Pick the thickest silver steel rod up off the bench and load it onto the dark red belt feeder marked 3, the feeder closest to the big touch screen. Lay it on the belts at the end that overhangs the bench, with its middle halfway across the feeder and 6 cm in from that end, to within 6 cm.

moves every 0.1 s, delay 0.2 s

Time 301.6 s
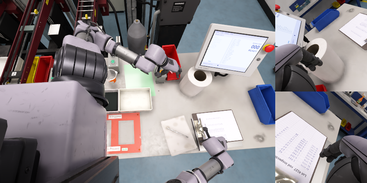C568 R617714250500600500600500507096t515488623i526605624m505606625r484606622l460602603e534625206 L547669341500600500400500493096t515512623i526395624m505394625r484394622l460398603e444610361

hold
B500498495
B500492483
B499484466
B498476451
B497471439
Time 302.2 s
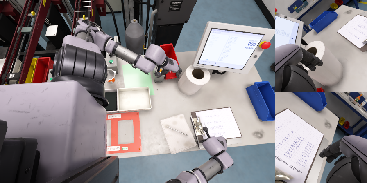C568 R613714250500600500600500505096t515488623i526605624m505606625r484606622l460602603e529625210 L545668342500600500400500495096t515512623i526395624m505394625r484394622l460398603e441609365

B497468433
B497468433
B497470436
B498475445
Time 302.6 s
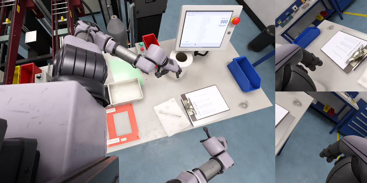C568 R615708245500600500600500503096t515488623i526605624m505606625r484606622l460602603e531620209 L550663339500600500400500497096t515512623i526395624m505394625r484394622l460398603e444604365

B499481458
B499488475
hold
hold
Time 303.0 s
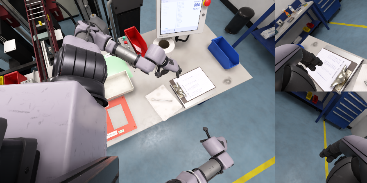C569 R617713248500600500600500508096t515488623i526605624m505606625r484606622l460602603e534624205 L547668338500600500400500492096t515512623i526395624m505394625r484394622l460398603e442609358

hold
hold
hold
hold
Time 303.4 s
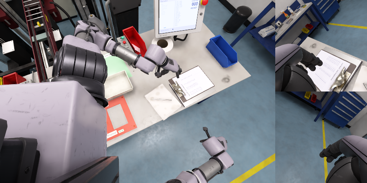C569 R616713250500600500600500509096t515488623i526605624m505606625r484606622l460602603e534624205 L545668339500600500400500491096t515512623i526395624m505394625r484394622l460398603e442609358

hold
Lm500503500
Lm500520498r501513501l501503502
Lm500547483r503539494l505524506
Li500501500m500556459r505561468l512555493
Lm500540454r504551451l512560464
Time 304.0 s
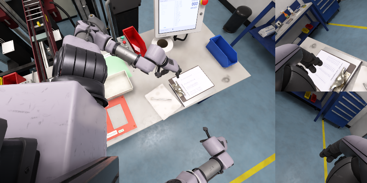C569 R616713250500600500600500509096t515488623i526605624m505606625r484606622l460602603e534624205 L545668339500600500400500491096t515512623i526395624m505406624r485401622l461400604e442609358

Lm500516467r501526452l507538452
Lm500503486l501510465
Lr500500491l500500488
Lt500499500i500502501r500500497l500499496
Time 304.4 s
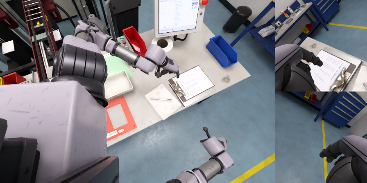C569 R616713250500600500600500509096t515488623i526605624m505606625r484606622l460602603e534624205 L545668339500600500400500491071t515512623i526396625m505456577r489460571l473464568e442609358

L500504499500503500500t500496501i499508501r500500499
L500509497500507500500t500493501i499512501
L501512496500511500500t500491501i499513500l500500499
L501515497500513500500t500490501i499510495
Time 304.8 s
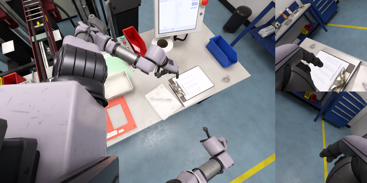C569 R616713250500600500600500509096t515488623i526605624m505606625r484606622l460602603e534624205 L545669339500600500400500494066t515510624i525401626m505456575r489460566l473462560e442609358

L501518497500513500500t500490498i499510491
L501523495500514500500t500489493i499510487
L501525493500515500500t500489488i499509488
L501526493500516500500t500489486i499509493
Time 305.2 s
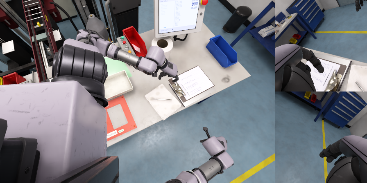C569 R616713250500600500600500509096t515488623i526605624m505606625r484606622l460602603e534624205 L546676337500600500401500513045t515497624i524417619m505456575r489460566l473463560e442616353

L501526494500517500500t500490490i499509497
L500526494500517500500t500490495i500503500
L500527494500517500500t500491499i500504500
L500528494500518500500t500498499i499505499m500500499
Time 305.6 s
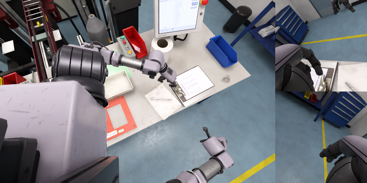C569 R616713250500600500600500509096t515488623i526605624m505606625r484606622l460602603e534624205 L546687335500600500407500537026t515483609i523429610m505456575r489460566l473463560e444626346

L501528494500518500500t500503500i500501500
L501528494500518500500t500500499i500501500
L501527494500518500500i500502499
L501527495500517500500t501492498i500508497m500500498r500499498l500500498
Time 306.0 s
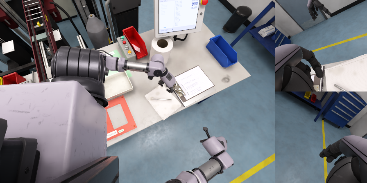C569 R616713250500600500600500509096t515488623i526605624m505606625r484606622l460602603e534624205 L546700332500600500420500560021t515480608i523432610m505456574r489460566l473463560e449633339

L501526495500517500500t500499500i500499500m500500501r500499500l500499500
L501525494500517500500t500499501i500497501m500500501l500500501
L502523494500516500500r500500501l500500501
L502522495501516500500
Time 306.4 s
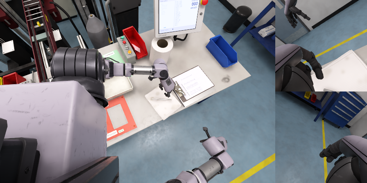C569 R616713250500600500600500509096t515488623i526605624m505606625r484606622l460602603e534624205 L547711329500600500438500578015t516475607i523434608m505456574r489459565l473462559e458640332

L501519495501515500500
L500516495500513500500
L500514496500512500500
L500513498500511501500
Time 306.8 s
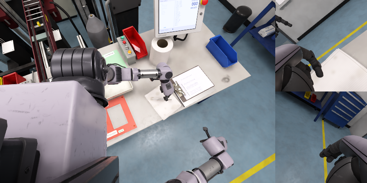C569 R616713250500600500600500509096t515488623i526605624m505606625r484606622l460602603e534624205 L548720327500600500457500590017t516476609i523432609m505456574r489459566l473462560e468643326

L501509498500507501500
L501503500500503500500
hold
hold
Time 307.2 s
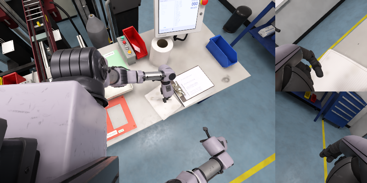C569 R617713250500600500600500509096t515488623i526605624m505606625r484606622l460602603e534624205 L548725326500600499469501595017t516476609i523432609m505456574r489459566l473462560e475645323

hold
hold
hold
L500500501
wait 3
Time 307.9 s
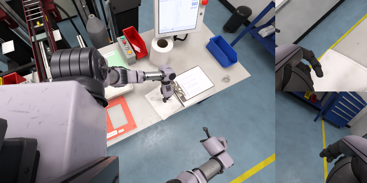C569 R616713250500600500600500509096t515488623i526605624m505606625r484606622l460602603e534624205 L548725326500600499470501595017t516476609i523432609m505456574r489459566l473462560e475644323

L500508499
L501517499501501500500
L502527498501502500500
L503533499
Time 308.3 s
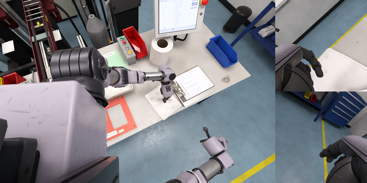C569 R616713250500600500600500509096t515488623i526605624m505606625r484606622l460602603e534624205 L548727326500600500470500595017t516476609i523432609m505456574r489459566l473462560e476645323

L502530499
L501522500501501500500
L500514500
L500507500
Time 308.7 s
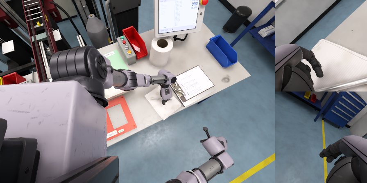C569 R617713250500600500600500509096t515488623i526605624m505606625r484606622l460602603e534624205 L549740326500600500471500596017t516476609i523432609m505456574r489459566l473462560e488644318

L500503500
hold
hold
hold
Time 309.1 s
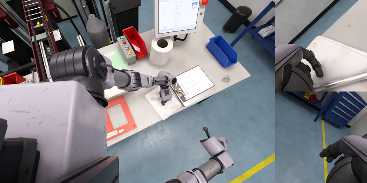C569 R616713250500600500600500509096t515488623i526605624m505606625r484606622l460602603e534624205 L549743326500600501472499596017t516476609i523432609m505456574r489459566l473462560e493643317

L500501500t500498500i500501500
L500503500t500495500i500505500
hold
Li500505500
Li500505500
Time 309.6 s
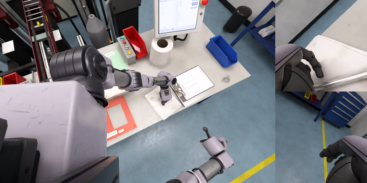C569 R616713250500600500600500509096t515488623i526605624m505606625r484606622l460602603e534624205 L549743326500600501472499596013t516473609i523434609m505456574r489459566l473462560e494643317

Lt500499500i500505500
Lt500498500i500505500
Lt500497500i500505500
Lt500496500i500505500
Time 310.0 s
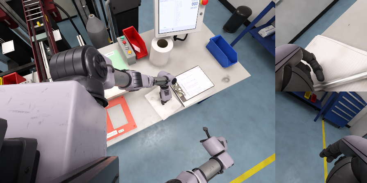C569 R616713250500600500600500509096t515488623i526605624m505606625r484606622l460602603e534624205 L549743326500600501472499596007t516470609i522440609m505456574r489459566l473462560e494643317

Lt500496500i500505500
Lt500496500i500505500
Lt500501500i500501500
Lt500497498i500502498m500500499l500500499
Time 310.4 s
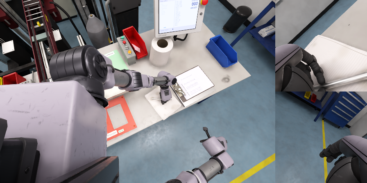C569 R616713250500600500600500509096t515488623i526605624m505606625r484606622l460602603e534624205 L549743326500600501472499596000t516466609i521446610m505456574r489459566l473462560e494643317

Lt501494496i500505496m500500497r500500497l500500497
Lt501491495i499507495
Lt501492496m500500497r500500497
L501499500t501492497i499509495m500500497r500500497l500500498
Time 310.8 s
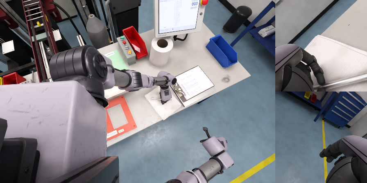C569 R616713250500600500600500509096t515488623i526605624m505606625r484606622l460602603e534624205 L549743326500600501472499596000t516466608i521447609m505456573r489459564l473462558e494643317

L501494500m500500497l500500498
L501488500m500500497r500500497l500500498
L500479501500498500500m500500497r500500497l500500498
L500469502500496500500
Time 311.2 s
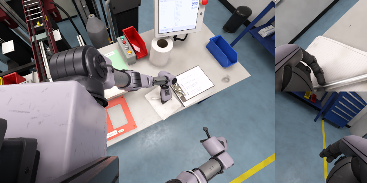C569 R617713250500600500600500509096t515488623i526605624m505606625r484606622l460602603e534624205 L549741326500600501472499596000t515465608i521447610m505456569r489459561l473462555e493643317

L498460502499494500500m500500497r500499497l500499498
L497455502499492500500
L498452505499490500500m500500497l500499498
L500453508499489500500m500499498r500499499
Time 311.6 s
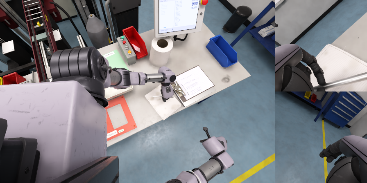C569 R616713250500600500600500509096t515488623i526605624m505606625r484606622l460602603e534624205 L549727326500600501466499594000t515465608i521447610m505456566r488459557l473462553e479645321

L500454511499489500500
L499457512499489500500m500499499r500499499l500499499
L498460512499489500500
L498465512499489500500
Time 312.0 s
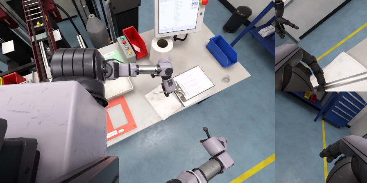C569 R616713250500600500600500509096t515488623i526605624m505606625r484606622l460602603e534624205 L548707330500600500451500587000t515465608i521447610m505455563r488458556l473461552e465641331

L498473510499491500500
L499480509500493500500
L500490506500496500500
L500497502
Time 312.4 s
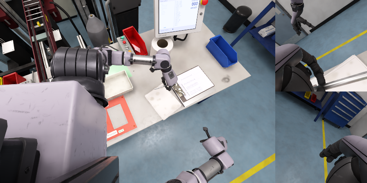C569 R616713250500600500600500509096t515488623i526605624m505606625r484606622l460602603e534624205 L547694334500600500439500579000t515465608i521447610m505455563r488457556l472460551e457631344

hold
hold
B500500501
B496502506
B488504515
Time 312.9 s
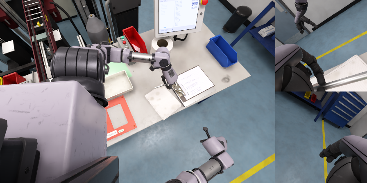C569 R616713250500600500600500509096t515488623i526605624m505606625r484606622l460602603e534624205 L547692335500600500437500578000t515465608i521447610m505455563r488457556l472460551e455628347

B479507526
B471509537
B464512547
B457513555
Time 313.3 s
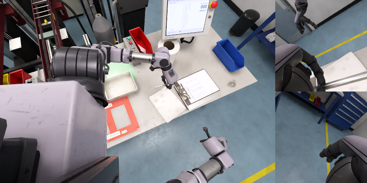C569 R614714252500600500600500507096t515488623i526605624m505606625r484606622l460602603e532625206 L546693338500600500438500579000t515465608i521447610m505455563r488457556l472460551e457629350

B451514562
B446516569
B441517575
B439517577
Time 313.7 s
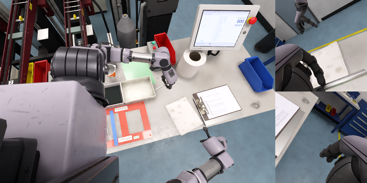C568 R610711256500600500600500510096t515488623i526605624m505606625r484606622l460602603e530622207 L540690340500600500436500577000t515465608i521447610m505455563r488457556l472460551e454626350

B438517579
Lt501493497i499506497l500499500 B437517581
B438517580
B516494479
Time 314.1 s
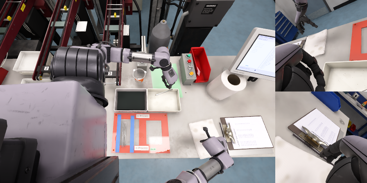C569 R609714253500600500600500509096t515488623i526605624m505606625r484606622l460602603e529625205 L539693339500600500437500578000t515461606i521452607m505455563r488457556l472460551e454629349

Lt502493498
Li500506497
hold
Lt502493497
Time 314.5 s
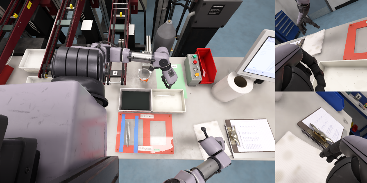C569 R625710245503600498600497506096t515488623i526606624m505606625r484606622l460602603e533625206 L557691332502600498439503579000t515461607i521452608m505455563r488457556l472459551e457627350

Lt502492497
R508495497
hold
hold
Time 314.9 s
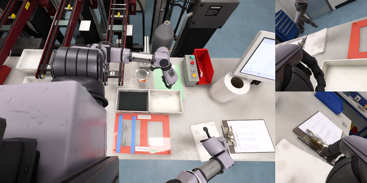C569 R615714247500600500600500507096t515488623i526606624m505606625r484606622l460602603e531626204 L547694334500600500439500579000t515460607i521452608m505455563r488457556l472459551e455630347

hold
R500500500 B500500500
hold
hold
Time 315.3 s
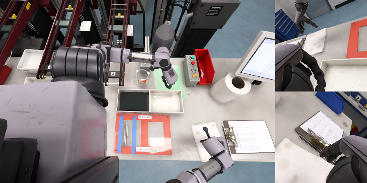C569 R614716249500600500600500507096t515488623i526606624m505606625r484606622l460602603e531628205 L546695335500600500438500579000t515460608i521452609m505455563r488457556l472459551e455631348

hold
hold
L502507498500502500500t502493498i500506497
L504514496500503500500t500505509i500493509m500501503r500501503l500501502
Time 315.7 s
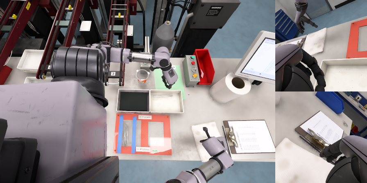C569 R614716249500600500600500507096t515488623i526606624m505606625r484606622l460602603e531628205 L546695335500600500438500579000t515460608i521452609m505455563r488457556l472459551e455631348

L506519494500504500500t498530517i503466517m500502507r500501506l501503505
L507522494500505500500t499540515i504455515m500501507r500502509l500501506
L507526492500506500500t501537508i503463507m500500506r500502507l501502506
L507529490500506500500t502522500i502479500m500500506r500501505l500501504
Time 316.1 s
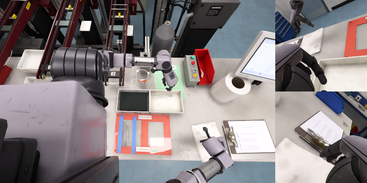C569 R614716249500600500600500507096t515488623i526606624m505606625r484606622l460602603e530628205 L548701334500600500442500582016t514475621i522432623m505457567r488458560l473462554e458636343

L507531488500506500500t501510499
L507531488501506500500l500500501
L506528490501506500500
L506524492501506500500
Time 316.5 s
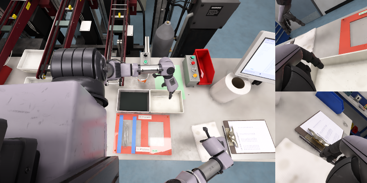C569 R614716249500600500600500507096t515488623i526606624m505606625r484606622l460602603e530628205 L551714329500600499450501587061t515505624i525402626m505457574r489460566l473463559e466644332

L505519493500506500500
L504516493500506500500
L503513495500505500500
L503510497501504500500
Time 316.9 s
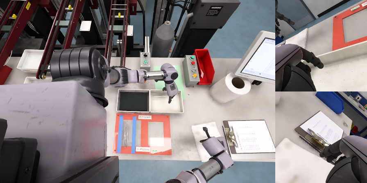C569 R614716249500600500600500507096t515488623i526606624m505606625r484606622l460602603e530628205 L553724326500600499458500591062t515506624i525402626m505457574r489460566l473462559e475647324

L502505499
hold
hold
hold
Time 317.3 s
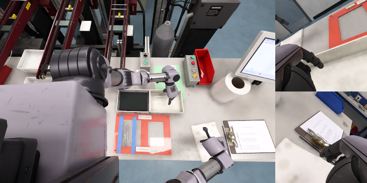C569 R614716249500600500600500507096t515488623i526606624m505606625r484606622l460602603e530628205 L554728324500600500462500593062t515506624i525402626m505457574r489460566l473462559e480648321

hold
hold
hold
L500500499
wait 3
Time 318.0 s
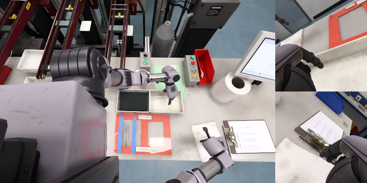C569 R614716249500600500600500507096t515488623i526606624m505606625r484606622l460602603e530628205 L554727324500600500462500593062t515506624i525402626m505457574r489460566l473462559e480648321

L500505501
L500511502
L500516501
L500520501
L500520500
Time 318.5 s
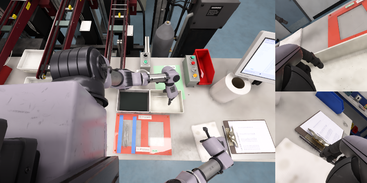C569 R614716249500600500600500507096t515488623i526606624m505606625r484606622l460602603e531628205 L554730325500600500462500593062t515506624i525402626m505457574r489460566l473462559e481648321

L500518500
L501516500
L501513501500500500500
L501508501
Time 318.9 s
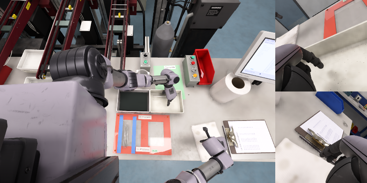C569 R614716249500600500600500507096t515488623i526606624m505606625r484606622l460602603e530628205 L554738325500600500462500593062t515506624i525402626m505457574r489460566l473462559e488647318

L500505500
hold
L500501500
hold
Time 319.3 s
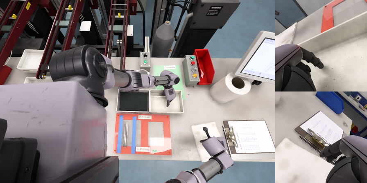C569 R614716249500600500600500507096t515488623i526606624m505606625r484606622l460602603e530628205 L555742325500600500462500593062t515506624i525402626m505457574r489460566l473462559e493646318

hold
L500500497
L500500494
L501501491
L501501491
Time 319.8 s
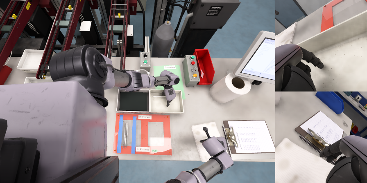C569 R614716249500600500600500507096t515488623i526606624m505606625r484606622l460602603e530628205 L555743325500600500462500593062t515506624i525402626m505457574r489460566l473462559e493646317

L500500490
L499500490
L500501491
L501501492
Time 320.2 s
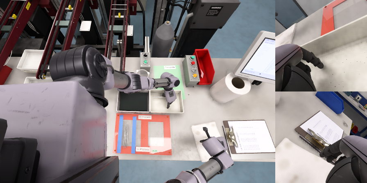C569 R614716249500600500600500507096t515488623i526606624m505606625r484606622l460602603e530628205 L555743321500600500462500593062t515506624i525402626m505457574r489460566l473462559e491647315

L501500494
L500501495
hold
hold
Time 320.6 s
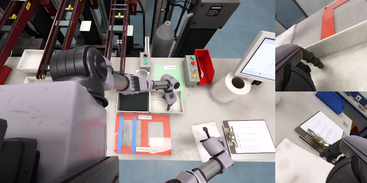C569 R614716249500600500600500507096t515488623i526606624m505606625r484606622l460602603e530628205 L555743317500600500462500593062t515506624i525402626m505457574r489460566l473462559e490648313

hold
Li500499500
hold
L499500500t500497500i500502500
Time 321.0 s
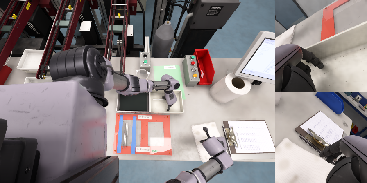C569 R614716249500600500600500507096t515488623i526606624m505606625r484606622l460602603e530628205 L555743317500600500462500593062t515506624i525402626m505457574r489460566l473462559e490648313

L499499502500501500500t500493500i499506500
L498499504t500490499i499509499
L497499506t500489494i499511494
L496499507500501500500t500489490i499511490
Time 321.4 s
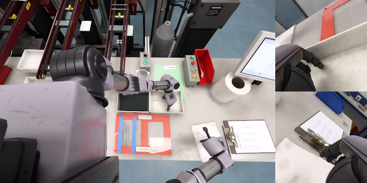C569 R614716249500600500600500507096t515488623i526606624m505606625r484606622l460602603e530628205 L555743317500600500463500593058t515503624i525404626m505457574r489460566l473462559e489648313

L496499507t500490486i499510486
L497500507t500490489i499509489
L496501507500501500500t500490494i499509494
L496501507i500503500
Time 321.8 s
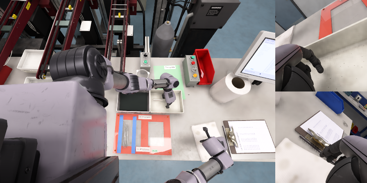C569 R614716249500600500600500507096t515488623i526606624m505606625r484606622l460602603e531628205 L553742320500600500464500593035t515488615i524420616m505457574r489460566l473462559e489648315

L497503507t501495498i500505498m500500499r500500499l500500499
L496505506500501500500t501498499i500502499m500499500r500501500l500500501
L497506505t500498500m500499500l500500501
L498505504t500499500i500503500m500500499r500500499l500500499
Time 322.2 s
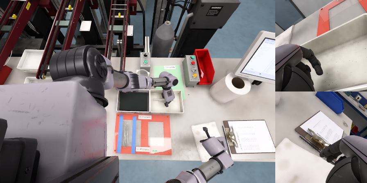C569 R614716249500600500600500507096t515488623i526606624m505606625r484606622l460602603e530628205 L552743323500600500465500594022t515479609i523427610m505457574r489460566l473462559e489647317

L499505503t500502500i500500501m500501500r500499500l500500499
L499505501t500499500i500502501
L500504500t500498500i500502500
L500503500t500500501i500501500l500500501
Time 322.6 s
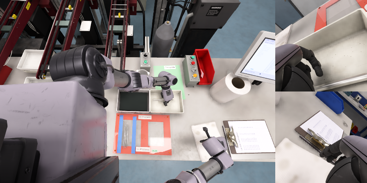C569 R614716249500600500600500507096t515488623i526606624m505606625r484606622l460602603e530628205 L551745325500600500466500594019t516477608i523430609m505456574r489460565l473462559e492646318

Lt500501500i500501500
Lt500499500
hold
hold
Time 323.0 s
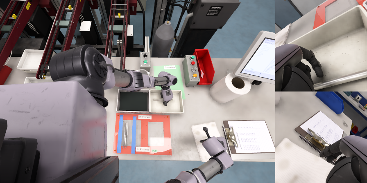C569 R614716249500600500600500507096t515488623i526606624m505606625r484606622l460602603e530628205 L551747325500600500466500594018t516477608i523431610m505457574r489459566l473462560e494645317

L500501500t500498500i500503500
Lt500496500i500505500
L500501500
Lt500497500i500505500
Lt500498500i500505500
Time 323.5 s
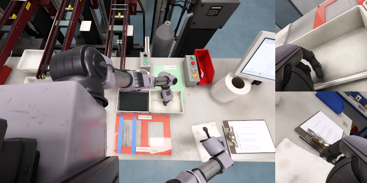C569 R614716249500600500600500507096t515488623i526606624m505606625r484606622l460602603e530628205 L551747325500600500466500594014t516474608i523434609m505457574r489459566l473462560e495645317

Li500505500
Lt500498500i500505500
Lt500497500i500504500
Lt500496500i500504500
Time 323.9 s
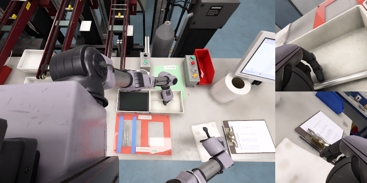C569 R614716249500600500600500507096t515488623i526606624m505606625r484606622l460602603e530628205 L551747325500600500466500594007t516471608i522440609m505457574r489459566l473462560e495645317

Lt500496500i500504500
Lt500496500i500504500
Lt500501500i500500501
Lt500498499i500502499m500500499r500500499l500500499
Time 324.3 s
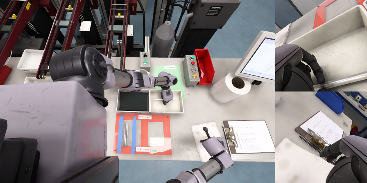C569 R614716249500600500600500507096t515488623i526606624m505606625r484606622l460602603e530628205 L551747325500600500466500594001t516467608i522445609m505457574r489459566l473462560e495645317

Lt501495498i500505497m500500497r500500497l500500497
Lt501491497i500507496
Lt501492497m500500497r500500497
L500500500t501491497i499508496m500500497r500500497l500500498
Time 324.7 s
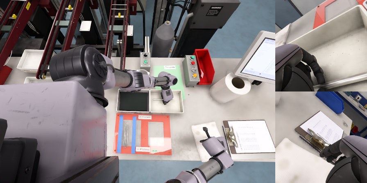C569 R614716249500600500600500507096t515488623i526606624m505606625r484606622l460602603e530628205 L551747325500600500466500594000t516467608i521447609m505457573r489459565l473462559e495645317

L501495500m500500497l500500498
L501488500m500500497r500500497l500500498
L501478500m500500497l500500498
L501468500500499500500m500500497r500499497l500499498
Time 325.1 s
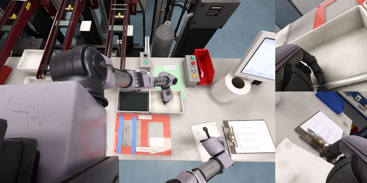C569 R614716249500600500600500507096t515488623i526606624m505606625r484606622l460602603e530628205 L551746325500600500465500594000t515465608i521447610m505457569r489459561l473462556e494646317

L502460501500497500500
L504455501500496500500i499509494m500500497r500499498l500499498
L506453502499495500500
L509453502499495500500m500499498r500499498l500499498
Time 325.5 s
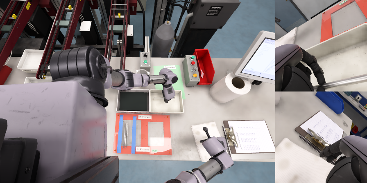C569 R614716249500600500600500507096t515488623i526606624m505606625r484606622l460602603e531628205 L551733325500600501464499593000t515465608i521447610m505457566r488459558l473462553e480648320

L512455503499495500500
L516456503499494500500
L517462503500495500500
L518465503500495500500
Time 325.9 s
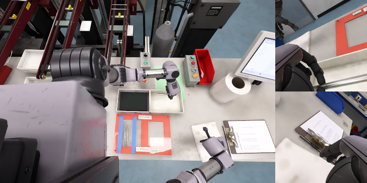C569 R614716249500600500600500507096t515488623i526606624m505606625r484606622l460602603e531628205 L555713326500600500457500590000t515465608i521447610m505456563r488458556l472461551e473646327

L517472502500495500500
L514479501499496500500
L508489500
hold
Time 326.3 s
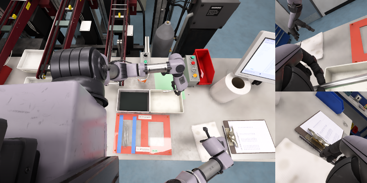C569 R614716249500600500600500507096t515488623i526606624m505606625r484606622l460602603e530628205 L562698327500600500450500587000t515465608i521447610m505456563r488457556l472461551e475644331

hold
hold
B500500501
B496501508
B487504520
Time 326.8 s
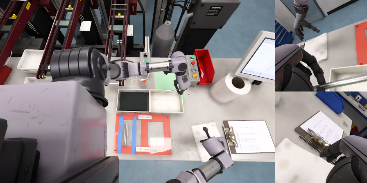C569 R614716249500600500600500507096t515488623i526606624m505606625r484606622l460602603e531628205 L564696327500600499449500586000t515465608i521447610m505456563r488457556l472461551e476643331

L498500501 B477507535
B468509549
B462509559
B456510567
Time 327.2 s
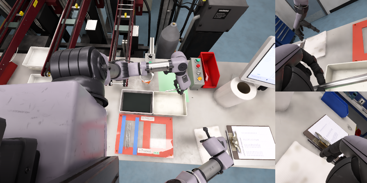C569 R612713255500600500600500509096t515488623i526606624m505606625r484606622l460602603e529625210 L561693332500600499447500585000t515465608i521447610m505456563r488457556l472461551e472641335

B453511573
B452511575
B454511571
B458510565
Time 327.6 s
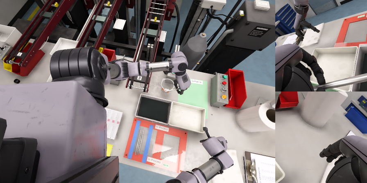C569 R610712254500600500600500510096t515488623i526606624m505606625r484606622l460602603e527624208 L558692331500600499447501585000t515465608i521447610m505456563r488457556l472461551e470640333

B464509556
B470507547
B478506534
B489503518
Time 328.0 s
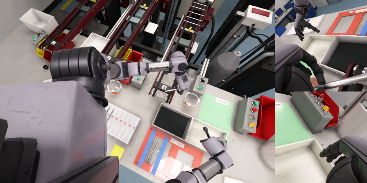C569 R609714255500600500600500509096t515488623i526606624m505606625r484606622l460602603e527625209 L558694332500600499447501585000t515465608i521447610m505456563r488457556l472461551e470641335

hold
hold
Lt503493497i499509493m500499500l500499500
hold
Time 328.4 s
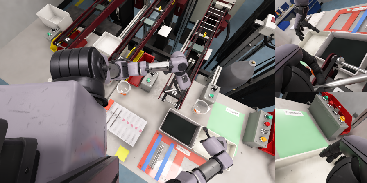C568 R615713251500600500600500506096t515488623i526606624m505606625r484606622l460602603e531624208 L566692329500600499449501586000t515465608i521447610m505456563r488457556l472461551e478640335

hold
hold
L499505500
L498510501
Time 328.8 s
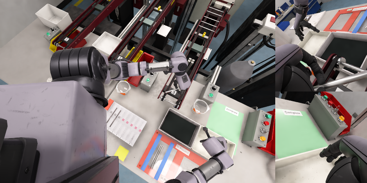C568 R615713251500600500600500506096t515488623i526606624m505606625r484606622l460602603e531624208 L566692329500600499449500586000t516465608i521447609m505455563r488457556l472460551e478640335

L497517501500499500500
L497521501
L498521500
L499517500501500500500
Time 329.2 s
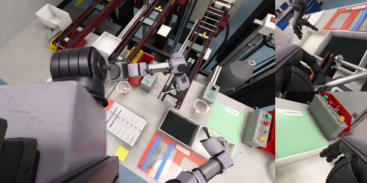C568 R615713251500600500600500506096t515488623i526606624m505606625r484606622l460602603e531624208 L565696330500600499449500586000t516465608i521447609m505455563r488457556l472460551e478641334

L501511500
L500506500
L500502501
hold
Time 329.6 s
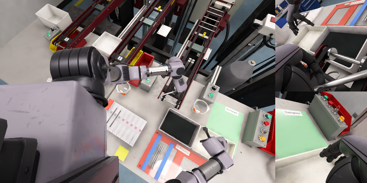C568 R615713251500600500600500506096t515488623i526606624m505606625r484606622l460602603e531624208 L564704330500600500449500586000t516465608i521447609m505455563r488457556l472460551e479642331

hold
hold
Lt501496499i500505497
L500499500t501500500i500501500
L500498500t500501500i500499500
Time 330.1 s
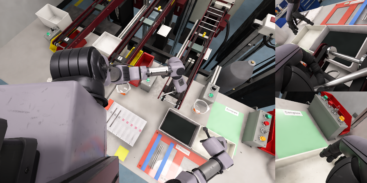C568 R615713251500600500600500506096t515488623i526606624m505606625r484606622l460602603e531624208 L565705330500600500449500586000t516465608i521447609m505455563r488457556l472460551e479642330

L500497501
L500495501t500501499i500499499
L500491500t500502500i500498500
L499482500t500505500i501492500m500501504r500501504l500501503
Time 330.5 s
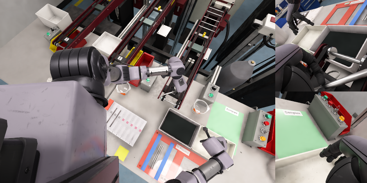C568 R615713251500600500600500506096t515488623i526606624m505606625r484606622l460602603e531624208 L565704330500600500449500586001t516466608i521446610m505455563r488457556l472460551e479642331

L498474501t500508500i501489500m500500506r500502506l500501504
L493469501t499510501i501488500m500500506r500502508l500501504
L486467500i501492500m500500506l500501504
L480468499t499503500m500501505r500500504l500501504
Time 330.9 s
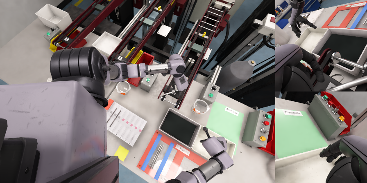C568 R615713251500600500600500506096t515488623i526606624m505606625r484606622l460602603e531624208 L564697330500600501449500586008t516471608i522439609m505456566r488459559l472461553e476641334

L476472498m500501504l500501504
L477478497t500499500r500500502
L481484497m500500501l500501501
L489491498
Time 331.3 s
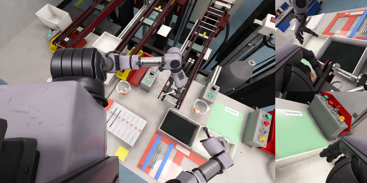C568 R615713251500600500600500506096t515488623i526606624m505606625r484606622l460602603e531624208 L556683330500600501449499586018t515477608i523431609m505456573r489460565l473462558e466634345

hold
hold
L500500500
hold
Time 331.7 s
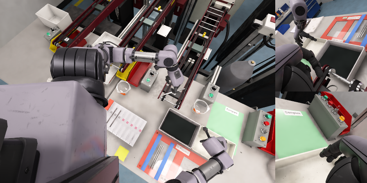C568 R615713251500600500600500506096t515488623i526606624m505606625r484606622l460602603e531624208 L551679329500600500449500586018t515477609i523431609m505456574r489460566l473463559e460628352

hold
hold
hold
hold
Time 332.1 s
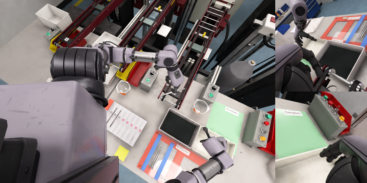C568 R615713251500600500600500506096t515488623i526606624m505606625r484606622l460602603e531624208 L551679329500600500449500586018t515477609i523431609m505456574r489460566l473463559e460628352

hold
hold
hold
hold
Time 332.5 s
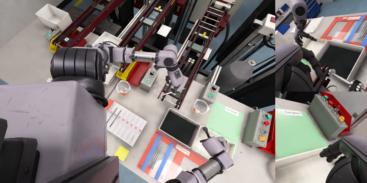C568 R615713251500600500600500506096t515488623i526606624m505606625r484606622l460602603e531624208 L551679329500600500449500586018t515477609i523431609m505456574r489460566l473463559e460628352

done
